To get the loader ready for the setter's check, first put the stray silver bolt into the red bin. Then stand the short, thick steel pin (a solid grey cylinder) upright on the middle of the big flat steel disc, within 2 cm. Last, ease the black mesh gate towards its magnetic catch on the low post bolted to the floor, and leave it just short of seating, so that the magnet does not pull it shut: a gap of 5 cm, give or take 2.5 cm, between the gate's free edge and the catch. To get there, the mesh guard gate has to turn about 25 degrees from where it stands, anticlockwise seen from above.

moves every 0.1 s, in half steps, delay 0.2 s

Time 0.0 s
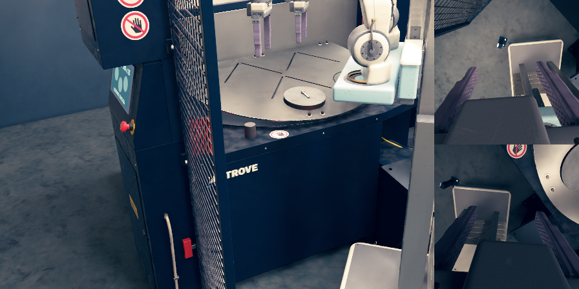C526 R574614710500600500539500592080e628511680 L527594600500600500539500592080e597510591

hold
R500502500 L500502500
R500510500e500512500 L500512500e500512500
R500524500e500524500 L500524500e500524500
R500538500e501540498 L500538500e500540500
R500550500e500550500 L500550500e500550500
R500562500e496556502 L500562500e497556500
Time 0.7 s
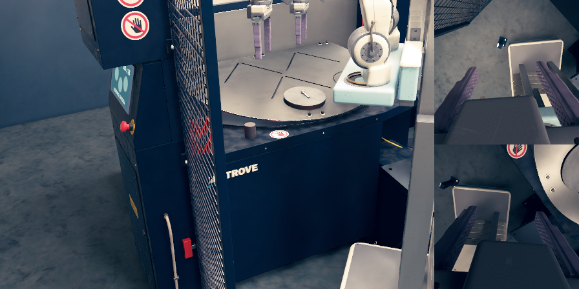C526 R574616710500600500539500592080e628512681 L527597600500600500539500592080e597512591

R500568500e495558504 L500568500e497558500
R500568500e495558504 L500568500e497558500
R500564500e497558500 L500562500e500558500
R500560500e500558500 L500560500e500558500
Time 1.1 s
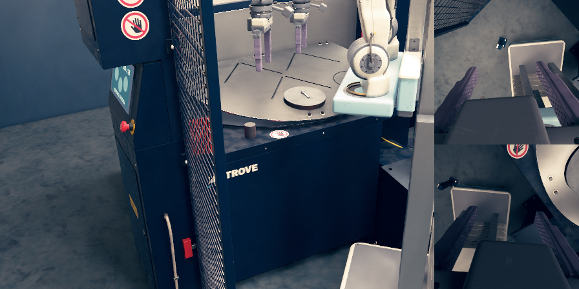C526 R574626710500600500539500592080e627520681 L527607600500600500539500592080e596520591

R500556500e501558498 L500556500e503558500
R500556500e501558498 L500556500e500558500
R500556500e501558498 L500556500e500558500
R500558500e500558500 L500558500e500558500
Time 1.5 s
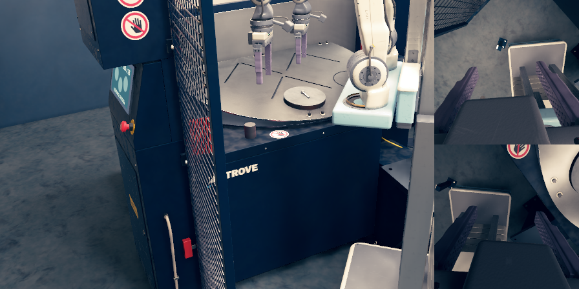C526 R574636710500600500539500592080e627530681 L527616600500600500539500592080e596529591

R500558500e500558500 L500558500e500558500
R500558500e500558500 L500558500e500558500
R500556500e501558498 L500556500e500558500
R500556500e500558500 L500556500e500558500
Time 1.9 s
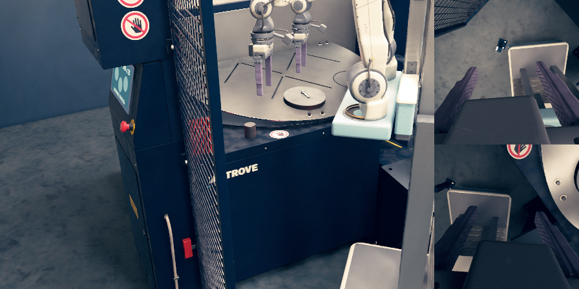C526 R574645710500600500539500592080e627539681 L527625600500600500539500592080e596538591

R500556500e501558498 L500556500e500558500
R500556500e501558498 L500556500e500558500
R500558500e500558500 L500558500e500558500
R500554500e501558498 L500554500e503558500
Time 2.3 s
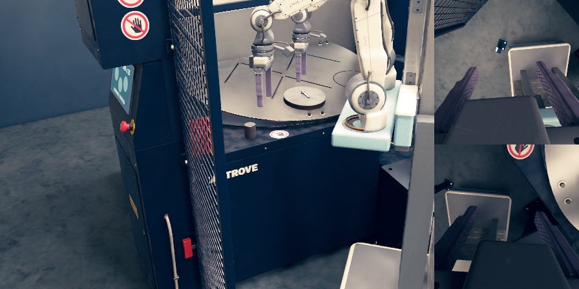C526 R574654710500600500539500592080e627548681 L527634600500600500539500592080e596547591

R500548500e505556496 L500546500e503558500
R500534500e508546496 L500534500e506546499
R500520500
hold
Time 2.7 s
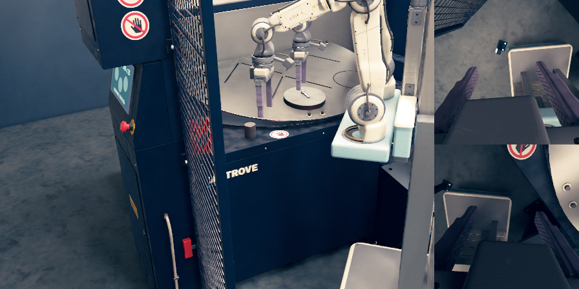C526 R574662710500600500539500592080e627557681 L527643600500600500539500592080e596557591

hold
hold
R504504511500504500500
R508506523500506500495
R509510542500512500500
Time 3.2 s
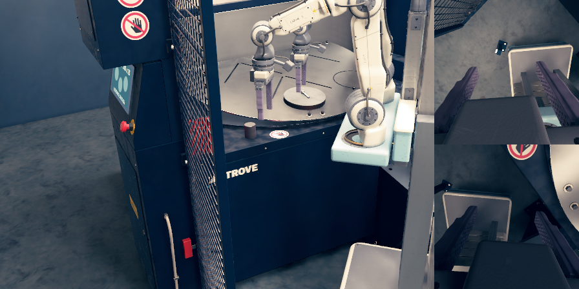C526 R574664710500600500539500592080e628561680 L527644600500600500539500592080e597560591

R512514558500516500492
R516520576500522500500
R521524593500526500495
R525528601500530500500
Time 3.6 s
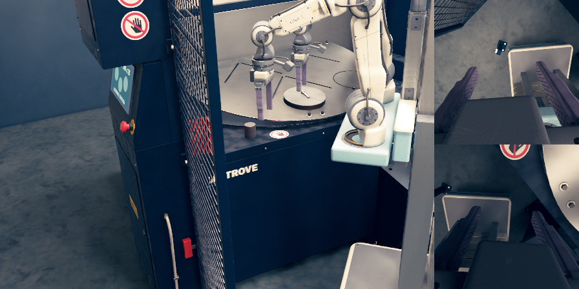C526 R575665715500600500544500590071e627561682 L527644600500600500539500592080e597560591

R528530607501530498495
R529530609501530498500
R531530610503530500495
R529528609502532501500
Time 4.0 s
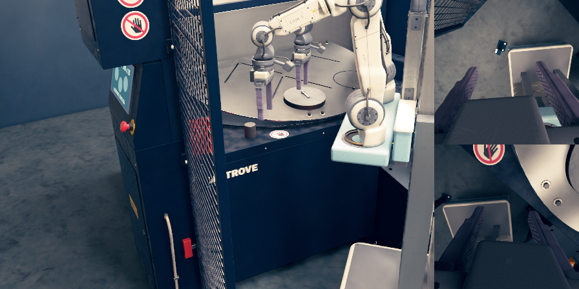C526 R578669730500600499557501582061e622563690 L527644600500600500539500592080e597560591

R528526610502532501495
R526526609500532500500
R525528608501530498495
R523528607501530498500
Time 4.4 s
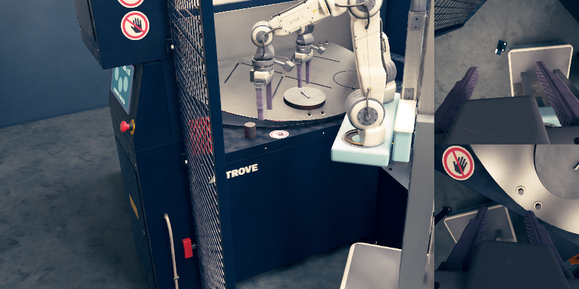C526 R583674747500600500570501571051e619566701 L527644600500600500539500592080e597560591

R523530607503530500495
R523530607503532500500
R523532604502532501497
R521528595500528500500
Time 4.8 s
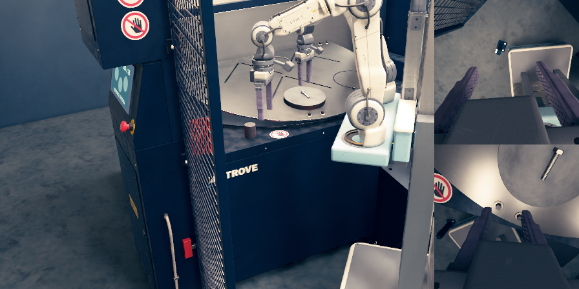C526 R586678764500600499581500559041e616572713 L527644600500600500539500592080e597560591

R518524583500524500500
R514518565501518498500
R509514549503514500500
R506508529
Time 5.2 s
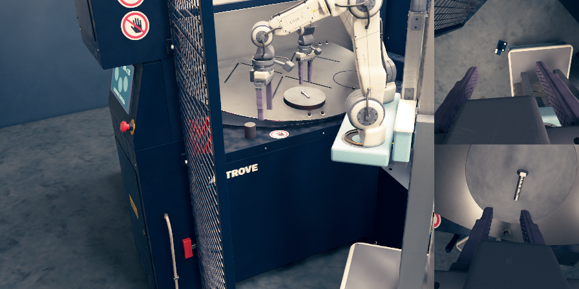C526 R590683780500600499589500545038e616580724 L527644600500600500539500592080e597560591

hold
R501500506500502500500
hold
R500500500
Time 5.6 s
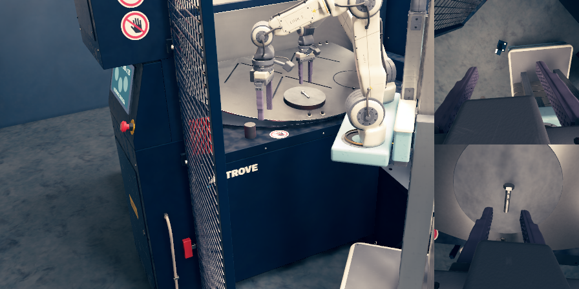C526 R591685786500600500592500540038e616583728 L527644600500600500539500592080e597560591

hold
R500502500
R500506500502500501500
R500512500
R502520501504500501500
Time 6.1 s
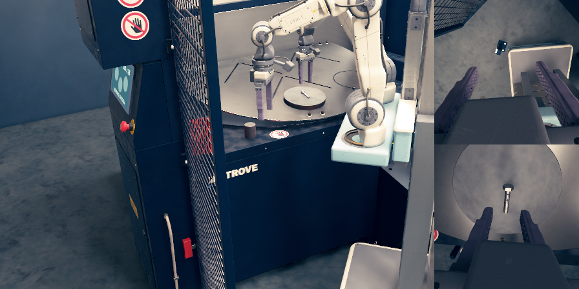C526 R591685786500600500592500539038e616583728 L527644600500600500539500592080e597560591

R502528501506500502500
R502536501509500504500
R502544501509500504500
R502548501511500506500
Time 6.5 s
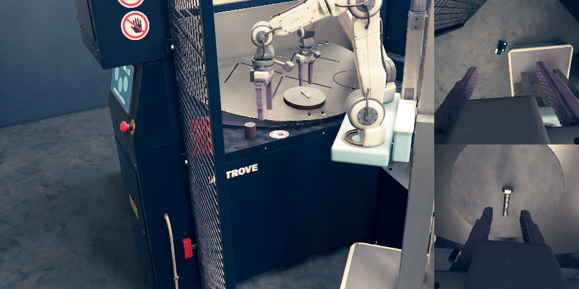C526 R591688786499600502592500539038e615584728 L527644600500600500539500592080e597560591

R500550500511500506500
R500544500510500503500
R500538500510500503500
R500530500
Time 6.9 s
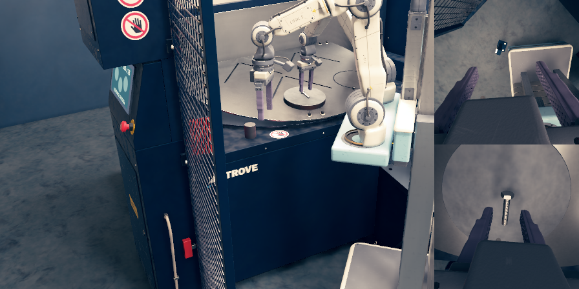C526 R591695786497600508592500539038e615585729 L527644600500600500539500592080e597560591

R500522500506500502500
R502514501
R500508500502500501500
hold
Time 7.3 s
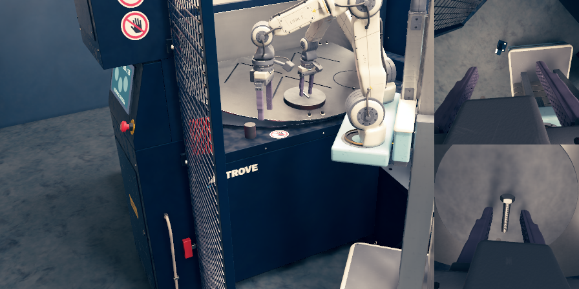C526 R591700786496599512592499539038e615586730 L527644600500600500539500592080e597560591

hold
R500500500
hold
R500500500500500500462
hold
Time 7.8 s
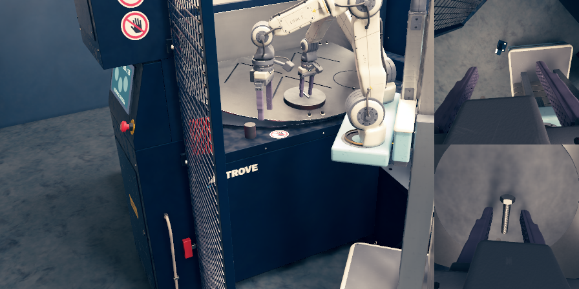C526 R591701786495599512592500539038e615586731 L527644600500600500539500592080e597560591

hold
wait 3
R500486500
R498472499500498500500
R498450496
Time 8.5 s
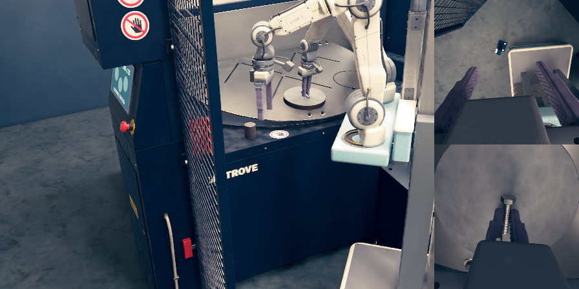C526 R591701787495599512592500539009e615586731 L527644600500600500539500592080e597560591

R496436492502496501500
R491430486502492501500
R484432478502488501500
R471440471502484501500
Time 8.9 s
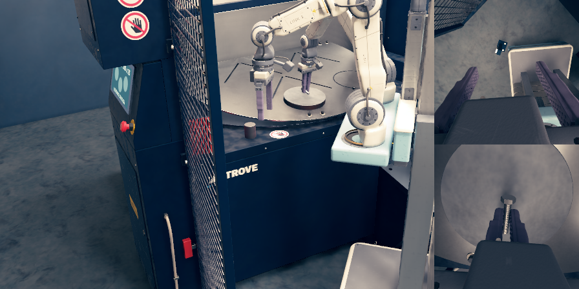C526 R591695786495599513592500540009e616583728 L527644600500600500539500592080e597560591

R458448466502482501500
R444454461502478504500
R429458458502474504500
R417462451503472502500
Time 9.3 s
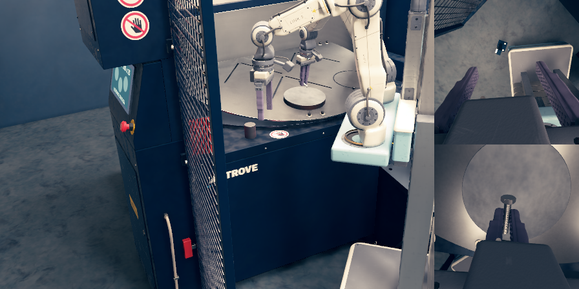C526 R587685782493599513588500547009e616577721 L527644600500600500539500592080e597560591

R406464445503470502500
R397468441505466504500
R392472438505464504500
R386476433504464505500
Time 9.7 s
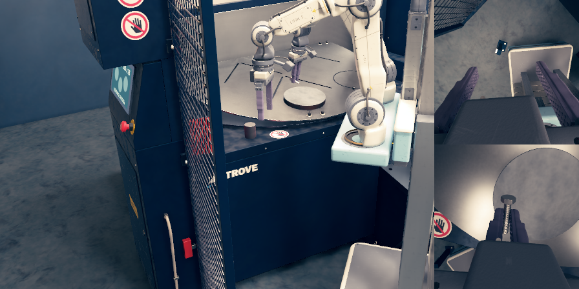C526 R575679775490599514581500559009e613574715 L527644600500600500539500592080e597560591

R381476432504464505500
R378478432504464505500
R378482432505464504500
R382486435505466504500
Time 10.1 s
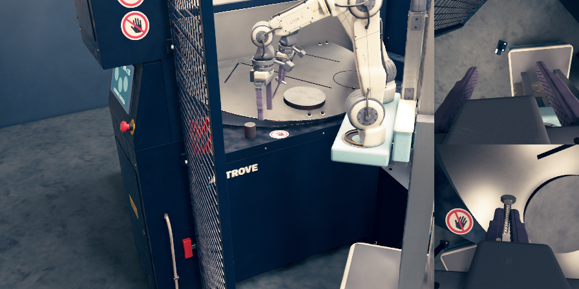C526 R557674765485598514567500574009e608574709 L527644600500600500539500592080e597560591

R387492434505466504500
R392496435504468505500
R396498433504468505500
R394500432504468505500
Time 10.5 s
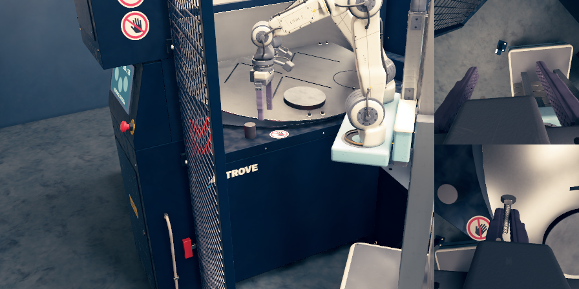C526 R539672755481597513552498585009e601575705 L527644600500600500539500592080e597560591

R392500430504468505500
R389502428505466506500
R390504426505466506500
R390504426505466506500
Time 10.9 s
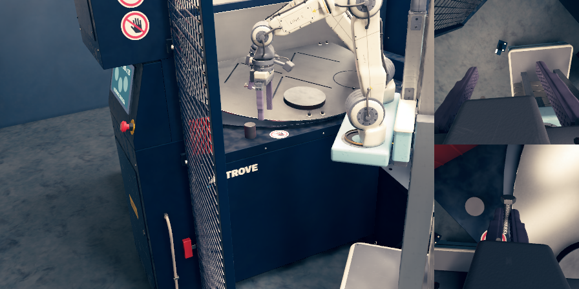C526 R522672744477597512536497593009e593579702 L527644600500600500539500592080e597560591

R395506427505466506500
R398508429505468506500
R401510432505468506500
R406512435504472505500
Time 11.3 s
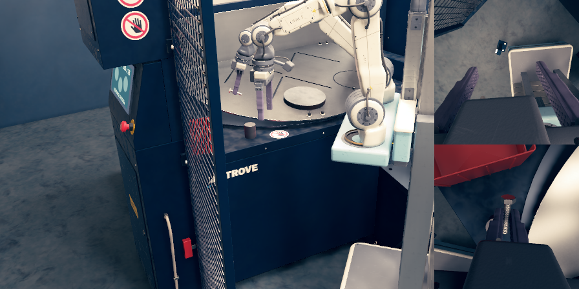C526 R504673733472596510519495598009e584585699 L527644600500600500539500592080e597560591

R411514439504474505500
R418516447502476504500
R424518454502480504500
R436526462500484503500
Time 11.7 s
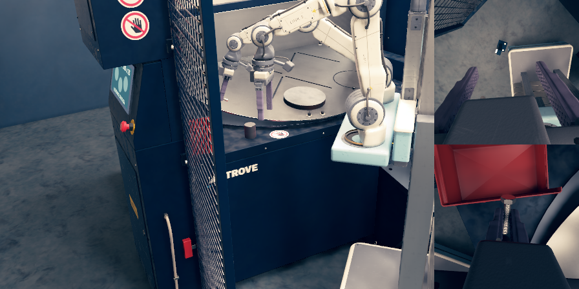C526 R489674722468595507503493600009e576593696 L527644600500600500539500592080e597560591

R444538471500488503500
R454564478502490501500
R460590483502492501500
R467608488
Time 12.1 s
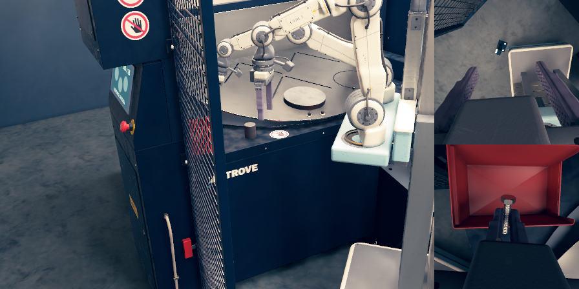C526 R478678716467594505493493599009e568602694 L527644600500600500539500592080e597560591

R470616493
R474616498
R474612501
R478602503
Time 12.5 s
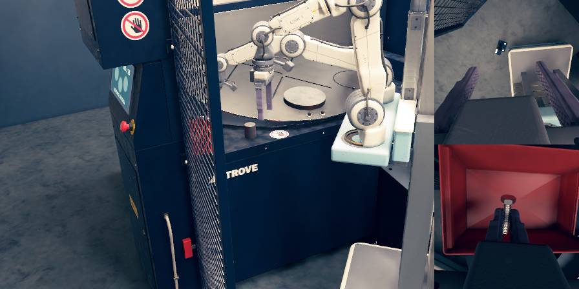C526 R472694713466594504489492599009e562615694 L527644600500600500539500592080e597560591

R482588504
R488570506
R494552505
R496532505
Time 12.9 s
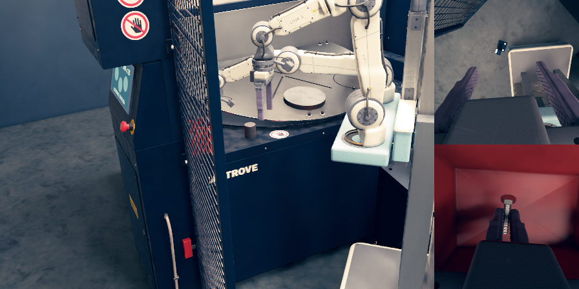C526 R468710714466594504489492599009e559631694 L527644600500600500539500592080e597560591

hold
hold
hold
hold
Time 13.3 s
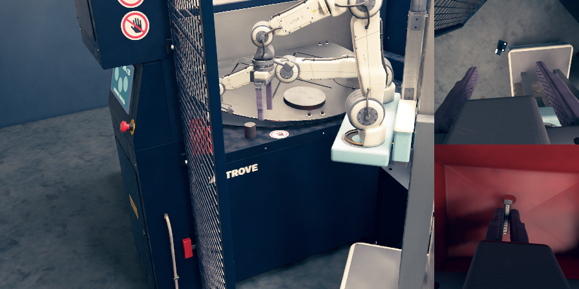C526 R467717714466594504489492599009e558638695 L527644600500600500539500592080e597560591

R500500500500500500527
hold
hold
hold
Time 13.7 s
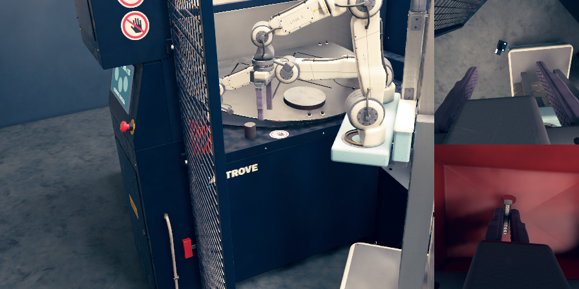C526 R467717715466594504489492599023e558639695 L527644600500600500539500592080e597560591

hold
hold
R501486498
R502470497
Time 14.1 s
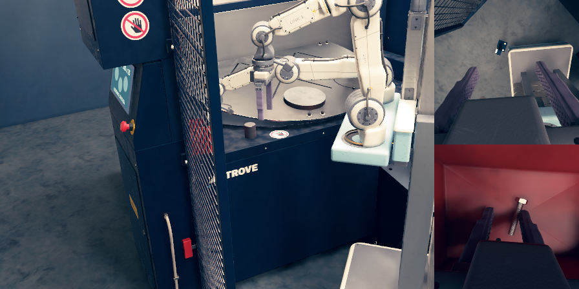C526 R467717715466594504489492599036e558639695 L527644600500600500539500592080e597560591

R506448495
R512434494500500500504
R519416494
R525400496498500499506
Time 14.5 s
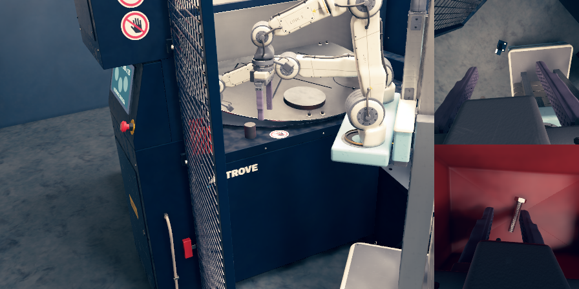C526 R468713714466594504489492599038e558635695 L527644600500600500539500592080e597560591

R536388499
R542382504498504496510
R554386508498508496500
R560398512498514493511
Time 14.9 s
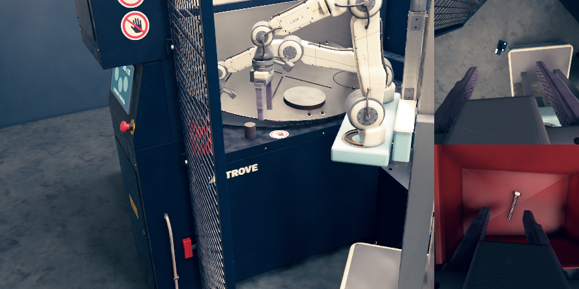C526 R472697714466594504490492599055e561619694 L527644600500600500539500592080e597560591

R573430519496518489500
R584464525493522485511
R597488534493528480500
R607500540491534476500
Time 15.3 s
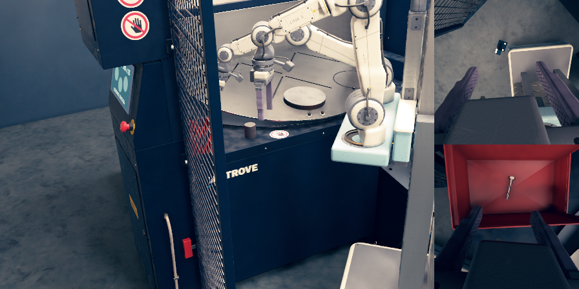C526 R482682716470595505497494600077e568603694 L527644600500600500539500592080e597560591

R610502539489536474500
R609508538489536474500
R605524533491534476500
R599544528492532477500
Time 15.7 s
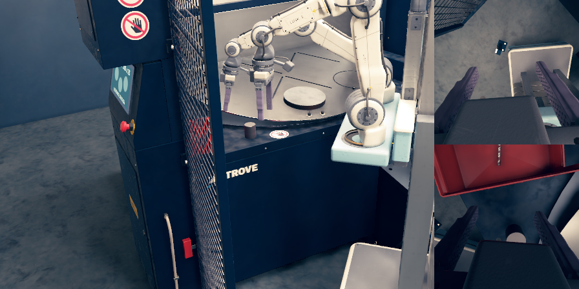C526 R498682722482598504514499599078e574595696 L527644600500600500539500592080e597560591

R588558523494530481500
R575562516495526484500
R559558511495520486500
R544548508497514490500
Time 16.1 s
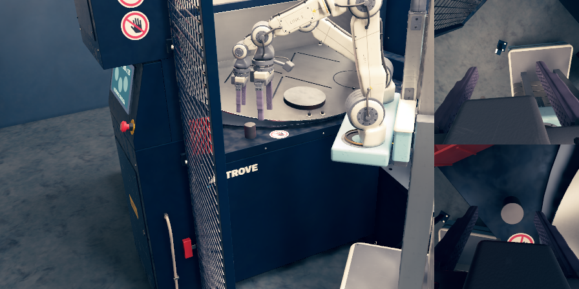C526 R513688726494600502531500595078e578592700 L527644600500600500539500592080e597560591

R526530505498508493500
R513516502
hold
hold
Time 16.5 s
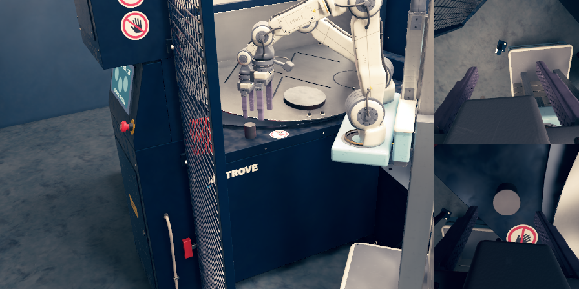C526 R520695727499600500538500592078e578593702 L527644600500600500539500592080e597560591

hold
hold
R500506500
R500514500
R500526500
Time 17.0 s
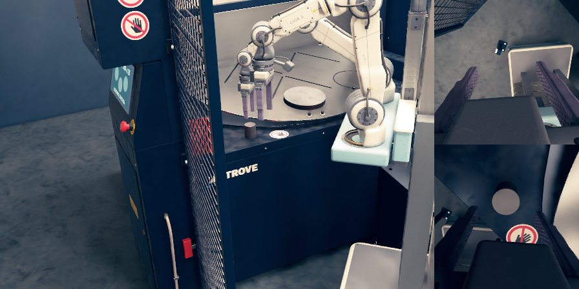C526 R520696727500600500539500592078e577593702 L527644600500600500539500592080e597560591

R498536499
R498550499
R498560499
R500566500
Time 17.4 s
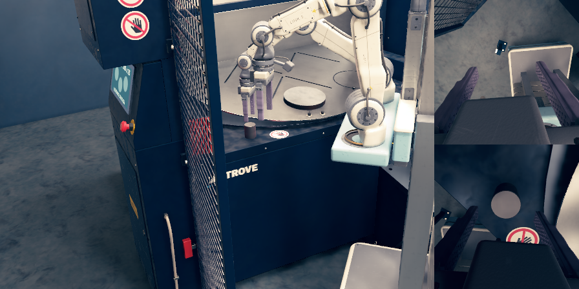C526 R520700727500600500539500592078e576595703 L527644600500600500539500592080e597560591

R500568500
R500564500
R500556500
R500544500
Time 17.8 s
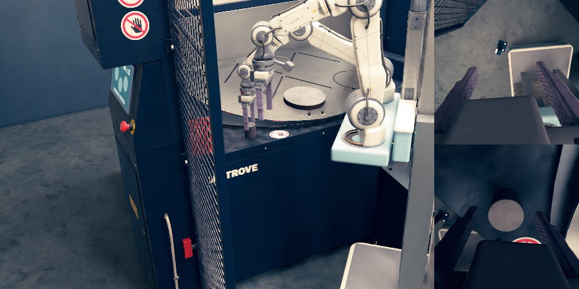C526 R520711727500600500539500592078e573600704 L527644600500600500539500592080e597560591

R501532498
R500520500
hold
R500504500
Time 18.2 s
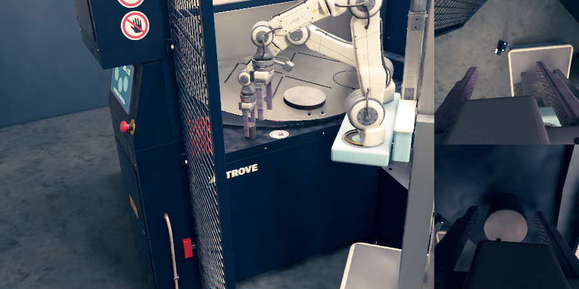C526 R520718727500600500539500592078e571605705 L527644600500600500539500592080e597560591

hold
hold
R502500501500500500460
R500500500500500500460
R500500500500500500460
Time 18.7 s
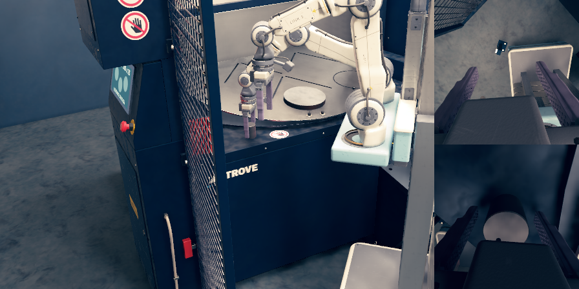C526 R520718727500600500539500592078e570606705 L527644600500600500539500592080e597560591

R500500500501500498460
R500500500500500500490
R500500500500500500490
R500500500500500500490
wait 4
R500488500
R500474500
R500454500
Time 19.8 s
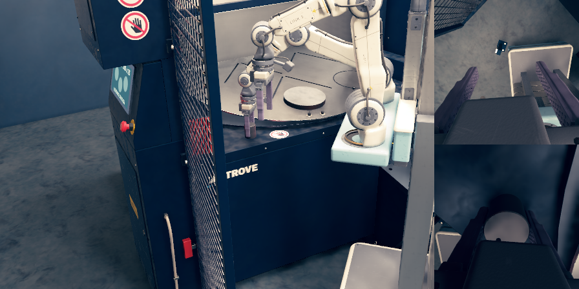C526 R520718727500600500539500592050e570606705 L527644600500600500539500592080e597560591

R499432502 L501500498
R498412503
R501402506
R506400512502504501500
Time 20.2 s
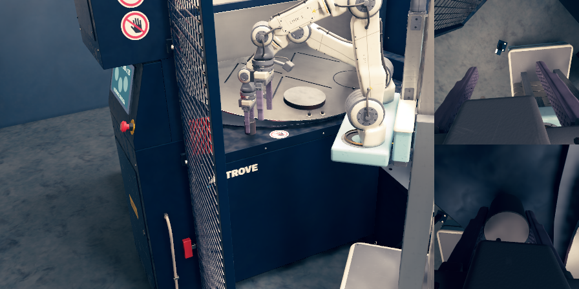C526 R520712727500600500539500592050e572603704 L527644600500600500539500592080e597560591

R517406520502506501500
R533414537502512501500
R545422550504516501500
R553438559504518501500
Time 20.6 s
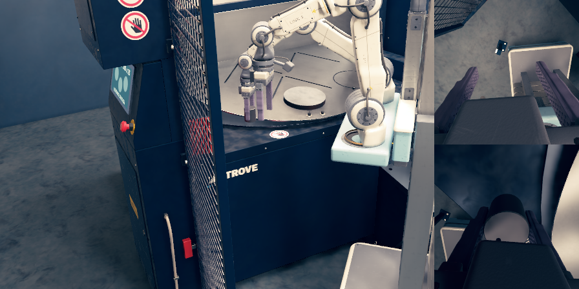C526 R522698729500600500540500591050e577595703 L527645600500600500539500592080e597560591

R558452563504520501500
R564468562503520502500
R565478560503522502500
R569484561503524502500
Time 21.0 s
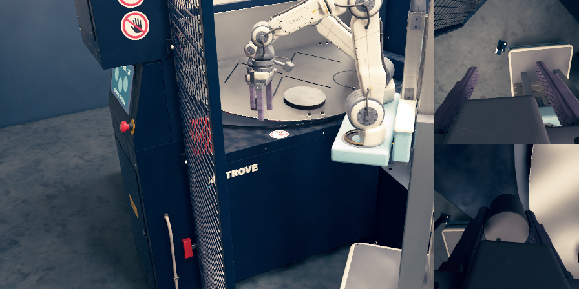C526 R530689738499600502549498587050e584588705 L527645600500600500539500592080e597560591

R571486562505526504500
R572488564505528504500
R575490563505528504500
R578490563505528504500
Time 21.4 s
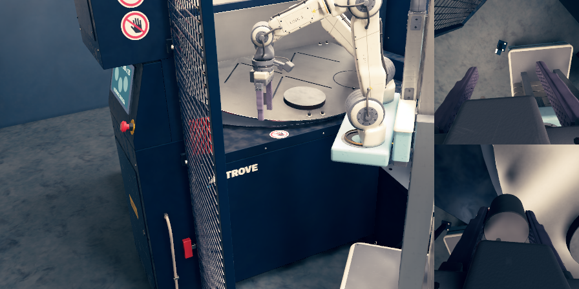C526 R541687748498600505560498580050e591584709 L527645600500600500539500592080e597560591

R581490565505530504500
R583490566503530502500
R583492566503528502500
R584492565503528502500
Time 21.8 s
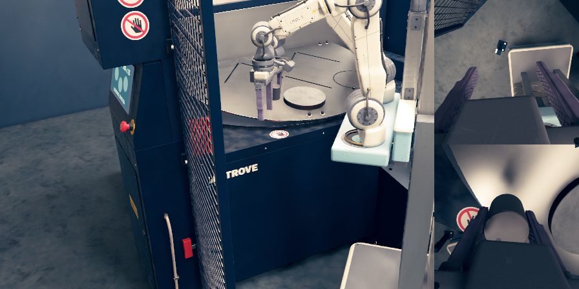C526 R553687758497600507572497569050e598581712 L527645600500600500539500592080e597560591

R582492563504526505500
R580490564504526505500
R579492561502524504500
R576494559503522502500
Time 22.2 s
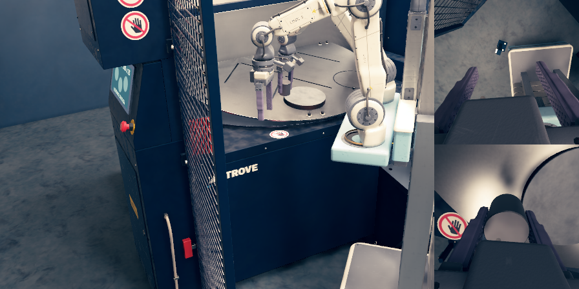C526 R566686769496599510582498557050e604579716 L527645600500600500539500592080e597560591

R574498555503520502500
R571510552503516502500
R569522548502514501500
R562530544502512501500
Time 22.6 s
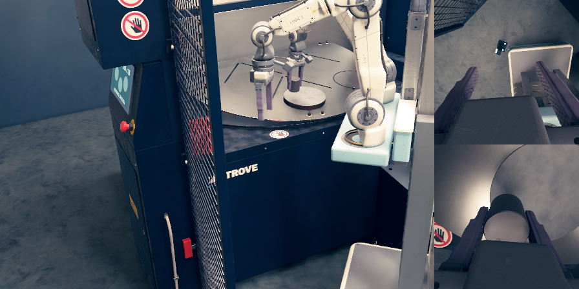C526 R578687778495599511588499547050e610579720 L527645600500600500539500592080e597560591

R554530538502510501500
R543524529
R531518523500506500500
R519510514500504500500
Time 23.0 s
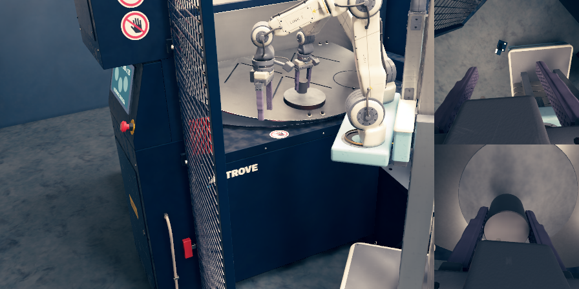C526 R588692785495599512591499541050e614582725 L527645600500600500539500592080e597560591

hold
hold
hold
hold
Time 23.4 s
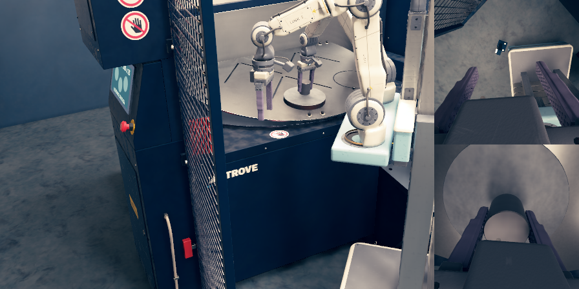C526 R591694787495599512592499539050e615583728 L527645600500600500539500592080e597560591

R501496498
R500498500
R500504500
R500508500
R500510500
R500510500
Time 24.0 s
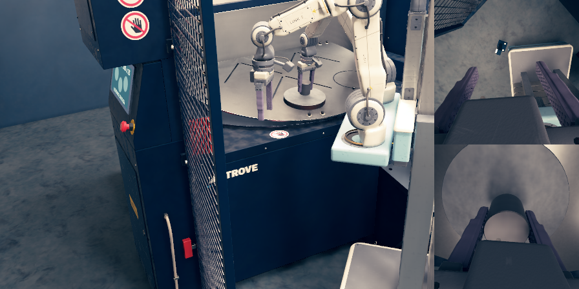C526 R591695788495599512592499539050e615584729 L527645600500600500539500592080e597560591

R499508502
R499504502
hold
hold
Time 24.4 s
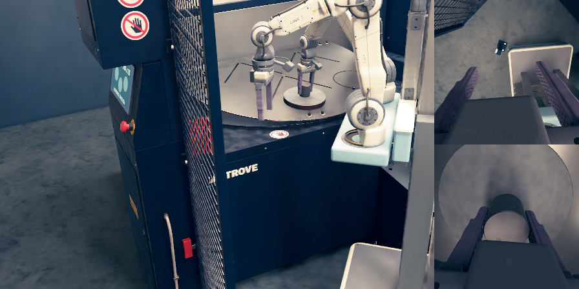C526 R591698788495599512592499539050e615585730 L527645600500600500539500592080e597560591

hold
R500504500500500500530
hold
hold
hold
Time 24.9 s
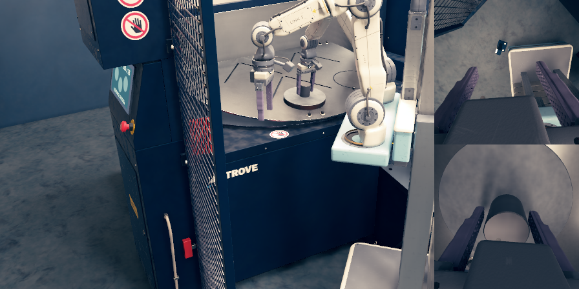C526 R591698788495599513592500539076e615585730 L527645599500600500539500592080e597560591

R501500498
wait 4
R501490498
R501480498
R501466496
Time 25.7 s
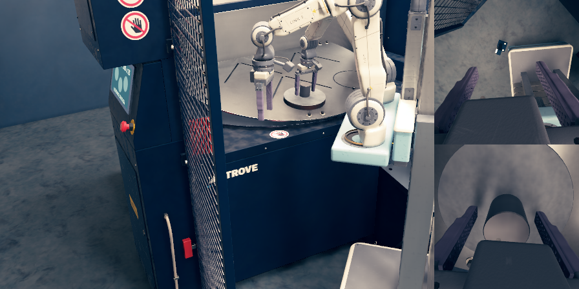C526 R591698788495599513592500539080e615585730 L527645599500600500539500592080e597560591

R501452496
R500438493
R502424491
R503418490
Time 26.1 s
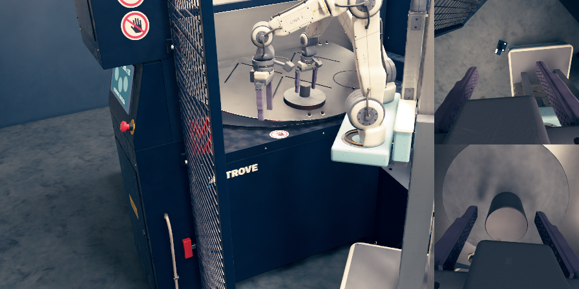C526 R591694787495599513592500539080e616583728 L527645600500600500539500592080e597560591

R504414488
R507414488
R507414488
R507422490
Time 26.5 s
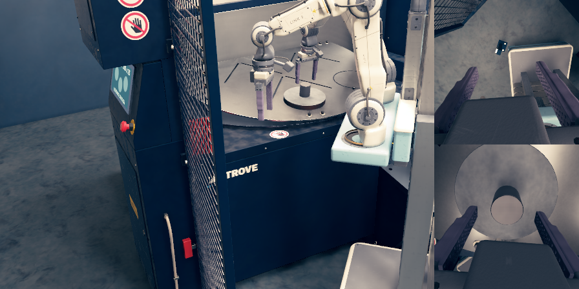C526 R591681786495599513592500539080e618577722 L527645599500600500539500592080e597560591

R506432492
R505446494
R504460495
R502474497
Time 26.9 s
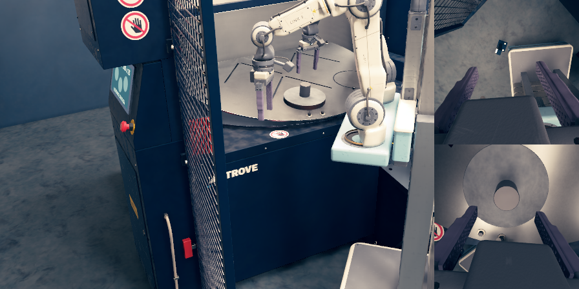C526 R592669784495599513592500539080e621573716 L527645599500600500539500592080e597560591

hold
hold
hold
hold
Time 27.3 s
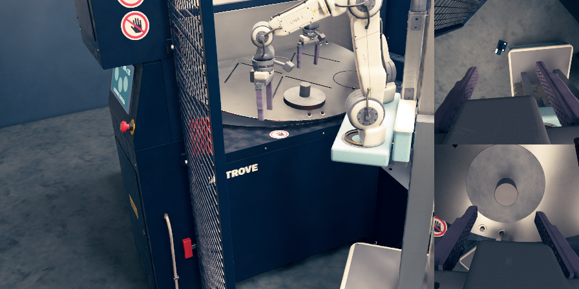C526 R593664784495599513592500539080e622571714 L527645599500600500539500592080e597560591

L504504488500502500500
L509508474500504500500
L514516454500506500500
L518522436502508501500
L520532413500512503500
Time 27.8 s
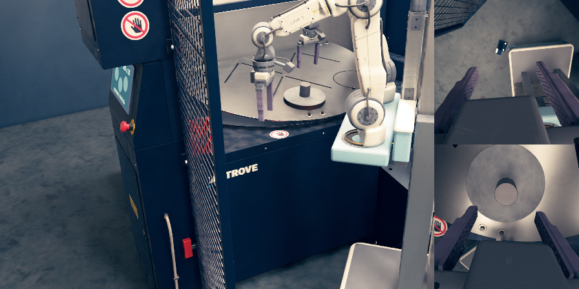C526 R593663784495599513592500539080e622571714 L527645598500600500540500592080e597560590

L522538397500516503500
L520540385500518503500
L518542379502518504500
L513542378502518504500
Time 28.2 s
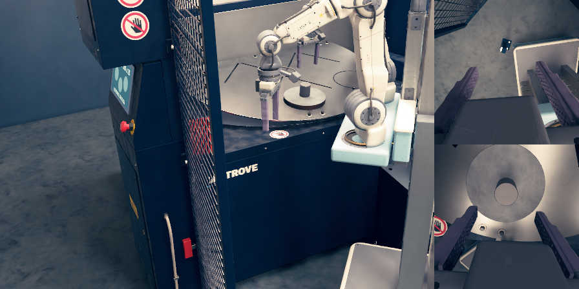C526 R593663784495599512592500539080e622571714 L530649586499600501545500589080e599560590

L509542380501520506500
L503544385502520507500
L496546388502522507500
L488546392502522507500
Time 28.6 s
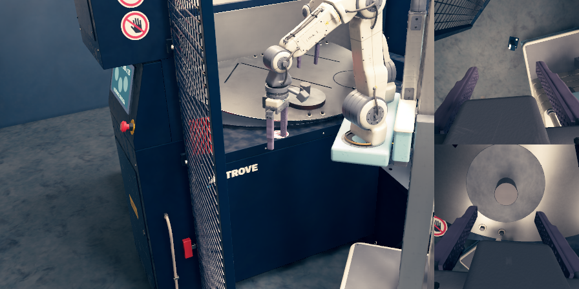C526 R593663784495599512592500539080e622571714 L532656567497600503554499584080e596560588

L481546394502522507500
L472544397502522507500
L464546397504522508500
L457548396507524508500
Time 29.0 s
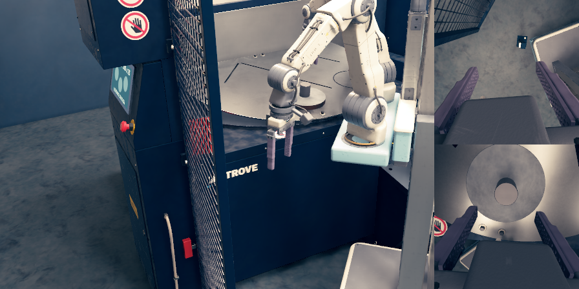C526 R593663784495599512592500539080e622571714 L531663550494600506564499577080e587562580

L456552395508524509500
L453552396508526509500
L454552397510526510500
L453552398512528511500
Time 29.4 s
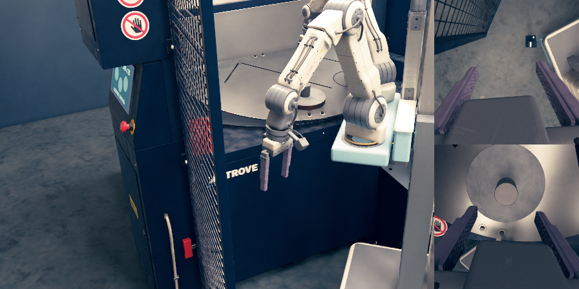C526 R593663784495599512592500539080e622571714 L525671534491599511573499568080e576567567

L452552400513528512500
L453550403513528512500
L451546409514526511500
L442542417516524512500
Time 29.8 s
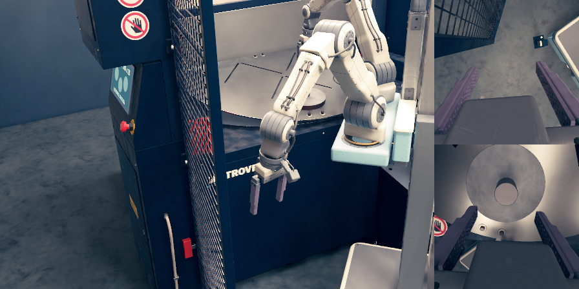C526 R593663784495599512592500539080e622571714 L517679517488597519583499556080e567578551

L430538430517524510500
L422532447517522510500
L419526465516518509500
L430518480512514507500
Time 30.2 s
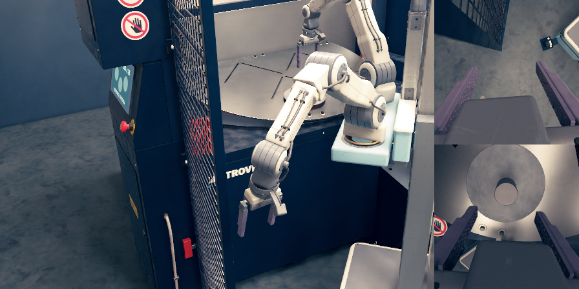C526 R593663784495599512592500539080e622571714 L508686504486594530590499544080e559596537

L443512490511510506500
L464508495
L480504497503504502500
hold
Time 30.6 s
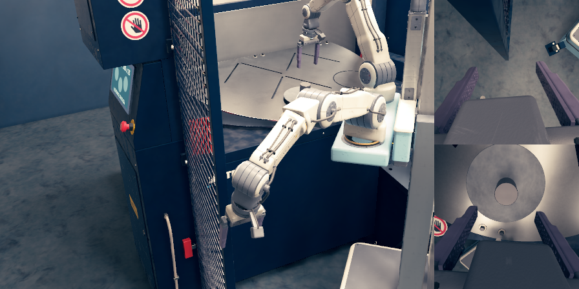C526 R593663784495599512592500539080e622571714 L497689499486591539593499536080e552616530

hold
hold
L500500500
hold
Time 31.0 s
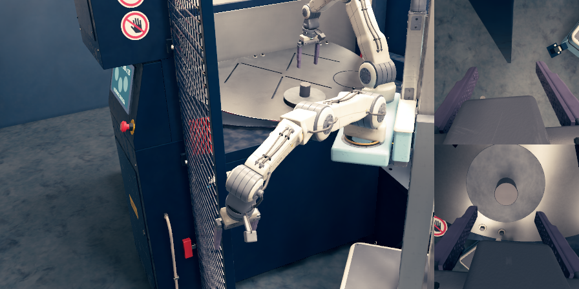C526 R593663784495599513592500539080e622571714 L494690499486590540594500534080e550622529

L499498504502500501500
L497494510505500504496
L493490520509500504500
L491486526514500505496
L488482533518500506500
L485478541521500508496
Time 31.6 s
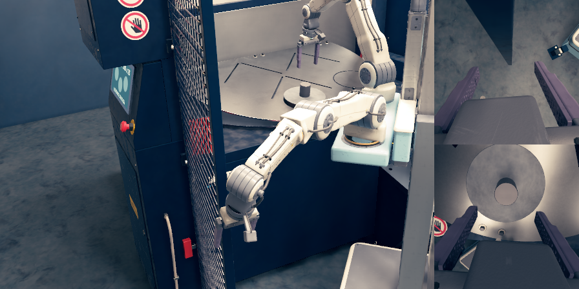C526 R593663784495599513592500539080e622571714 L494689500484589542594500534076e550621529

L484474545524500508500
L484472545526500509497
L485474541524500508500
L487478535521500508500
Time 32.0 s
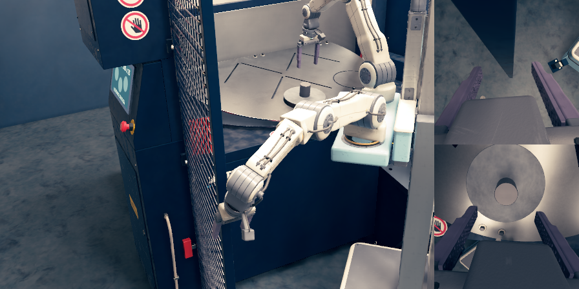C526 R593663784495599513592500539080e622571714 L491686506481584551594500534068e550622529

L489482529515500506500
L492486524512500504500
L497490515508500503500
L498496509
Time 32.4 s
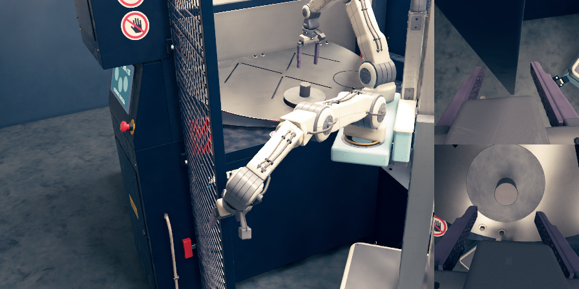C526 R593663784495599513592500539080e622571714 L489682512478576561594500534065e550623529

hold
hold
hold
L500500500500500500495
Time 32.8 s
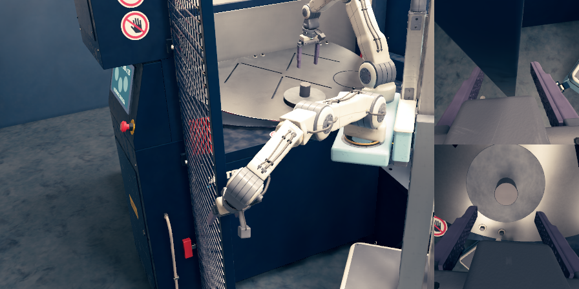C526 R593663784495599513592500539080e622571714 L489681514477574563594500534065e550622529

hold
hold
L500500500500500500495
hold
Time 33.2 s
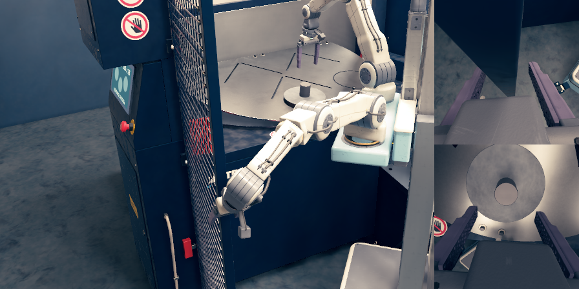C526 R593663784495599513592500539080e622571714 L489681514477574563594500534060e550622529

L500500500500500500495
hold
L500500500500500500495
hold
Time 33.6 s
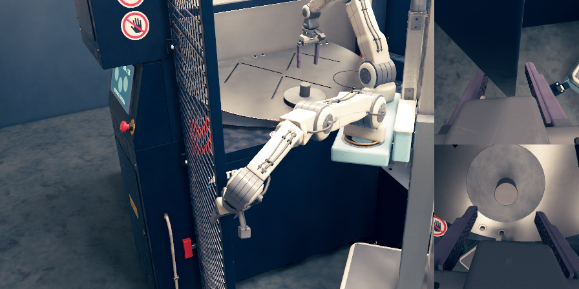C526 R593663784495599513592500539080e622571714 L489681514477574563594500534050e550622529

L500498500500500500495
hold
L500498500500500500495
hold
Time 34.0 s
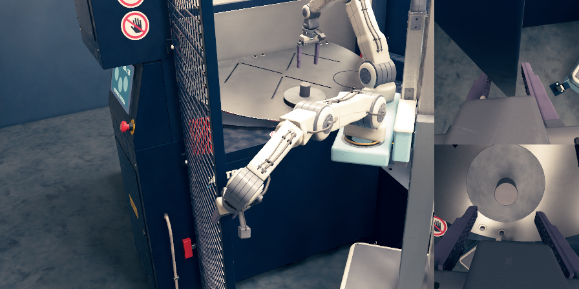C526 R593663784495599513592500539080e622571714 L489681514477574563594500534040e550622529

L500500500500500500495
hold
L500500500500500500495
hold
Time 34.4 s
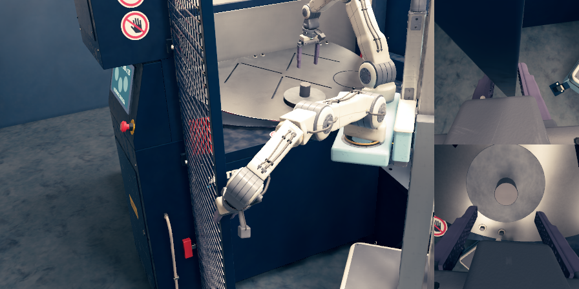C526 R593663784495599513592500539080e622571714 L489681514477574563594500534030e550622529

L500500500500500500495
hold
hold
hold
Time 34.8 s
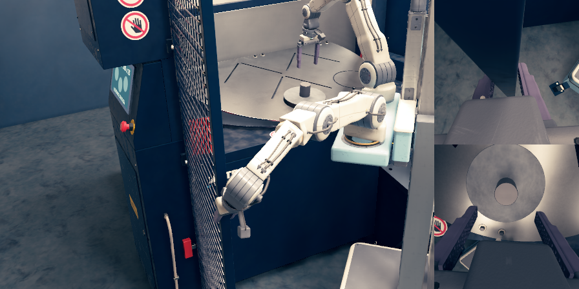C526 R593663784495599513592500539080e622571714 L489681514477574563594500534030e550622529

L503500500500498500504
L507500500
L510500503
L515500503500496500500
L518500503
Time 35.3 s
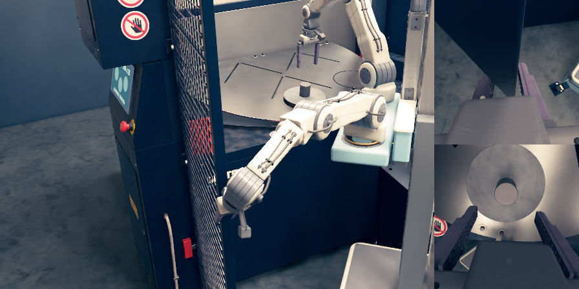C526 R593663784495599513592500539080e622571714 L489681514477574563594500534030e550622529

L521500505500496500500
L524500505500496500500
L528500506500496500500
L532500507500494500500
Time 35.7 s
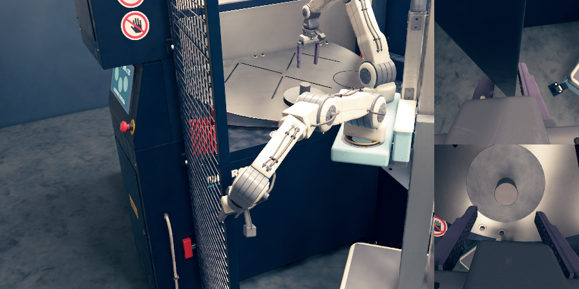C526 R593663784495599513592500539080e622571714 L492681515476574563594500535030e552617530

L534500508
L536500509500494500500
L537498510500494500500
L540498513500494500500
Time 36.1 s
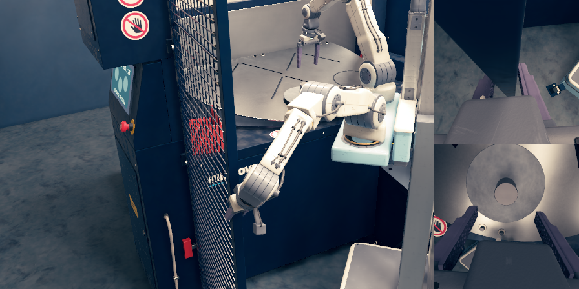C526 R593663784495599513592500539080e622571714 L497681516475574562593500537029e555610530

L543500512500494500500
L545500513500494500500
L545500513500492500500
L546500514500492500500
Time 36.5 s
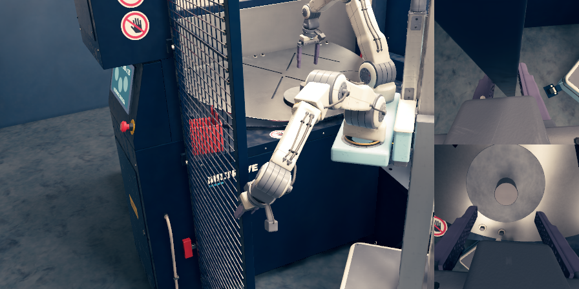C526 R593663784495599513592500539080e622571714 L503681518473574562592500540029e559603532

L547500517500492500500
L549500518500492500500
L550500520500492500500
L552500521500492500504
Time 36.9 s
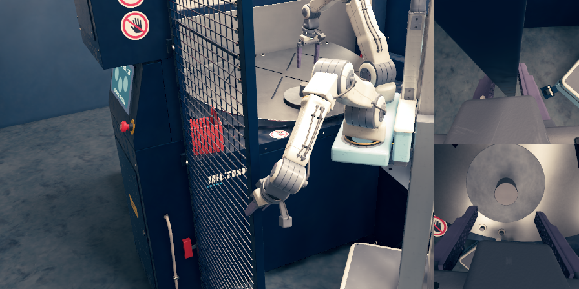C526 R593663784495599513592500539080e622571714 L510681520471574560590500544029e563596533

L552500521500492500500
L552500521
L551502522500492500500
L548502523500492500500
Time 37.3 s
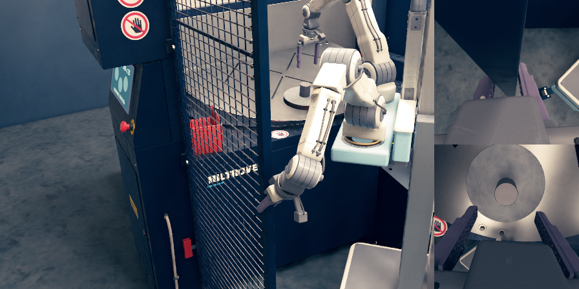C526 R593663784495599513592500539080e622571714 L519681524469574559588500547028e568590535

L549502524500492500500
L549502524500492500500
L549500524500492500500
L548500523500492500504
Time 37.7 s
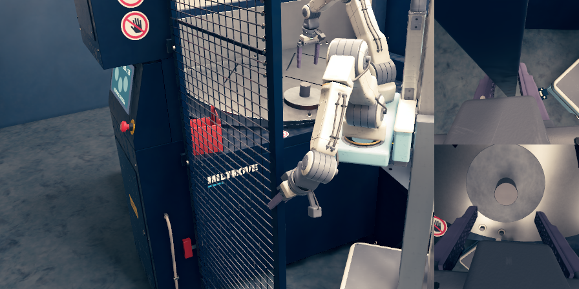C526 R593663784495599513592500539080e622571714 L526681527466574558587500550028e573585538

L545500523500492500500
L544500525500492500500
L544500525500492500500
L542500524500492500500
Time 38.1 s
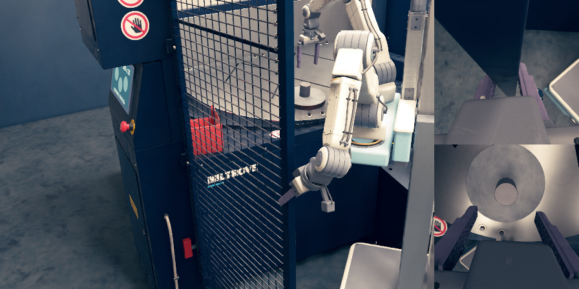C526 R593663784495599513592500539080e622571714 L534681531464574557585500553027e578581540

L539500524
L537500525500494500500
L535500523500494500500
L535502523500494500500
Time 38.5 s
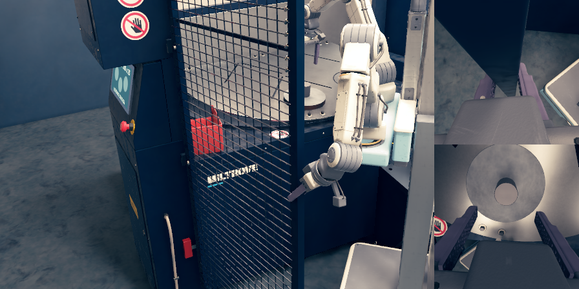C526 R593663784495599513592500539080e622571714 L540681535462574556583500556027e582578543

L533502522500494500504
L530502520500494500500
L527500517
L525500516500494500500
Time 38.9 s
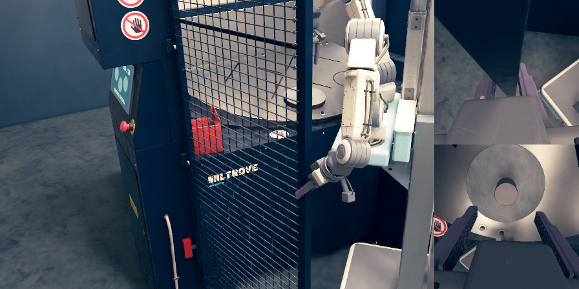C526 R593663784495599513592500539080e622571714 L546681539461574555581500558026e585575545

L522500514
L519500514
L514500511500496500500
L512500507
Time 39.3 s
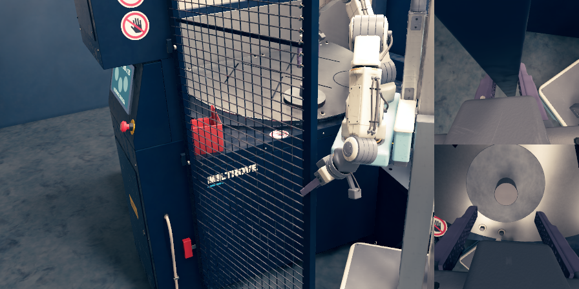C526 R593663784495599513592500539080e622571714 L550681541460574554580500560026e588574546

L508500506
L506500505
hold
hold
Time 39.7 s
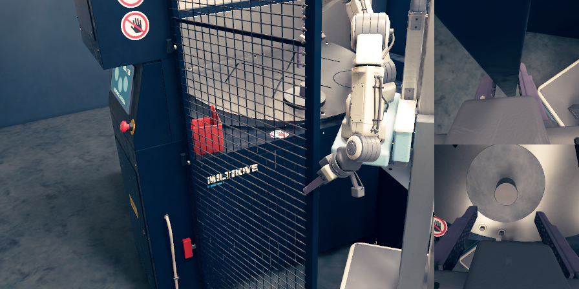C526 R593663784495599513592500539080e622571714 L552681543459574553579500561026e589573547

hold
hold
L500500500500498500540
L500500500500498500540
L500500500500500500540
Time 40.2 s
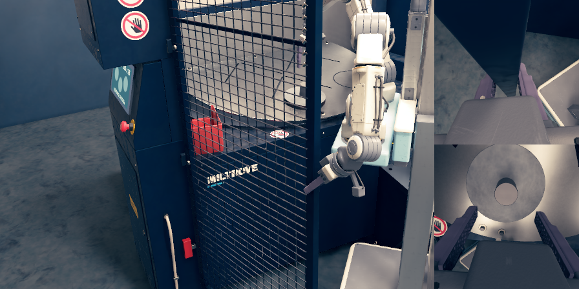C526 R593663784495599513592500539080e622571714 L552681543459574553579500561026e589573548

hold
hold
hold
hold
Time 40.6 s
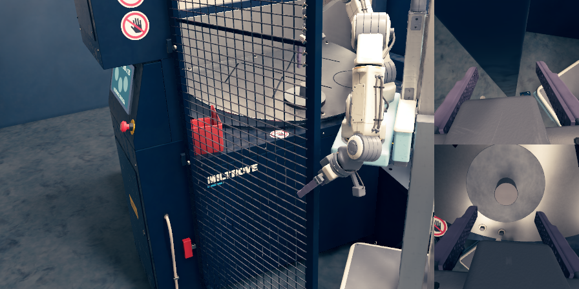C526 R593663784495599513592500539080e622571714 L552681543459574553579500561080e589573548

hold
L505496494498500499500
L511492486495498496500
L519488474494498495500
L527484467490500493500
L535480456487500490500
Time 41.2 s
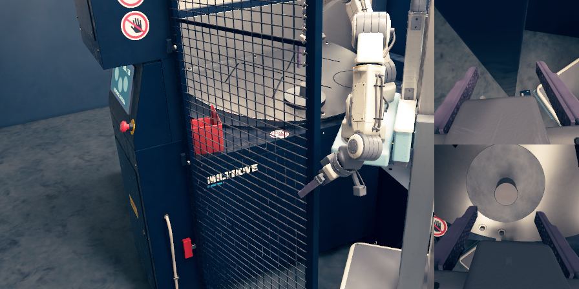C526 R593663784495599513592500539080e622571714 L553681542459575552579500562080e590572548

L541478448486500489500
L546474442484500488500
L547472440483500485500
L547470440483500485500
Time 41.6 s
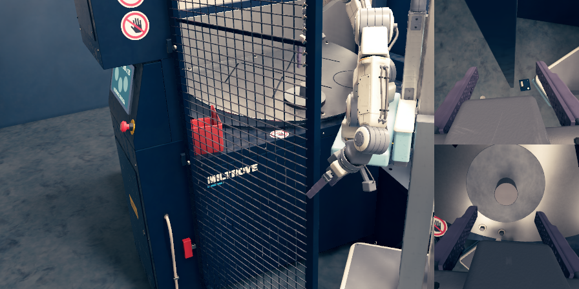C526 R593663784495599513592500539080e622571714 L558678535463580547579500562080e592571551

L547470440483500485500
L545472446484500488500
L537478453486500489500
L530482463489500492500
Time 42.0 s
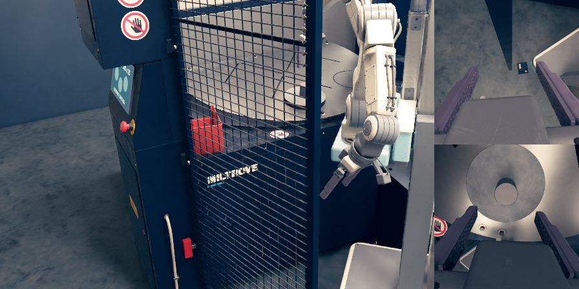C526 R593663784495599513592500539080e622571714 L566673525469587539579500562080e595569554

L522488474
L515492483495500496500
hold
hold
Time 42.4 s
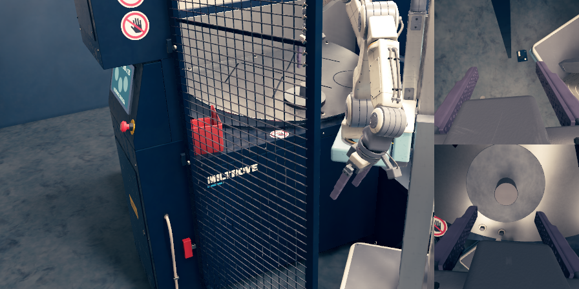C526 R593663784495599513592500539080e622571714 L570670520473590534579500562080e596568555

hold
hold
hold
hold
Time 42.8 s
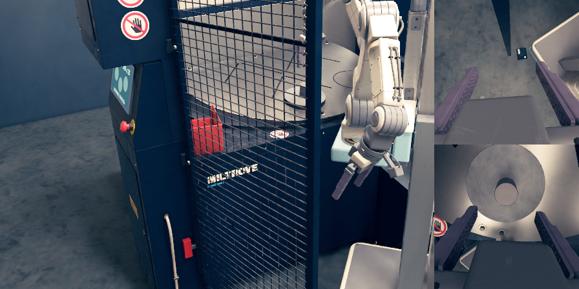C526 R593663784495599513592500539080e622571714 L571670519474591533579500562080e597568555

hold
hold
hold
hold
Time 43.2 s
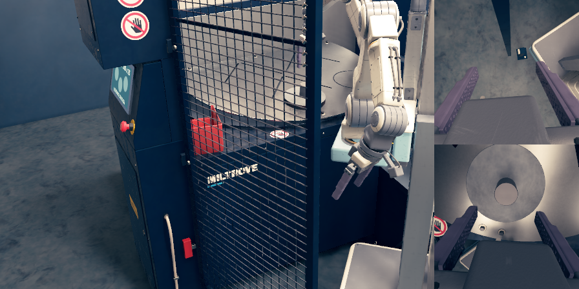C526 R593663784495599513592500539080e622571714 L571670519474591533579500562080e597568556

hold
hold
hold
hold
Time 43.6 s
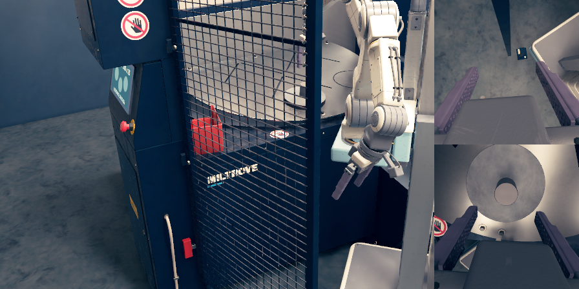C526 R593663784495599513592500539080e622571714 L571670519474591533579500562080e597568556

done
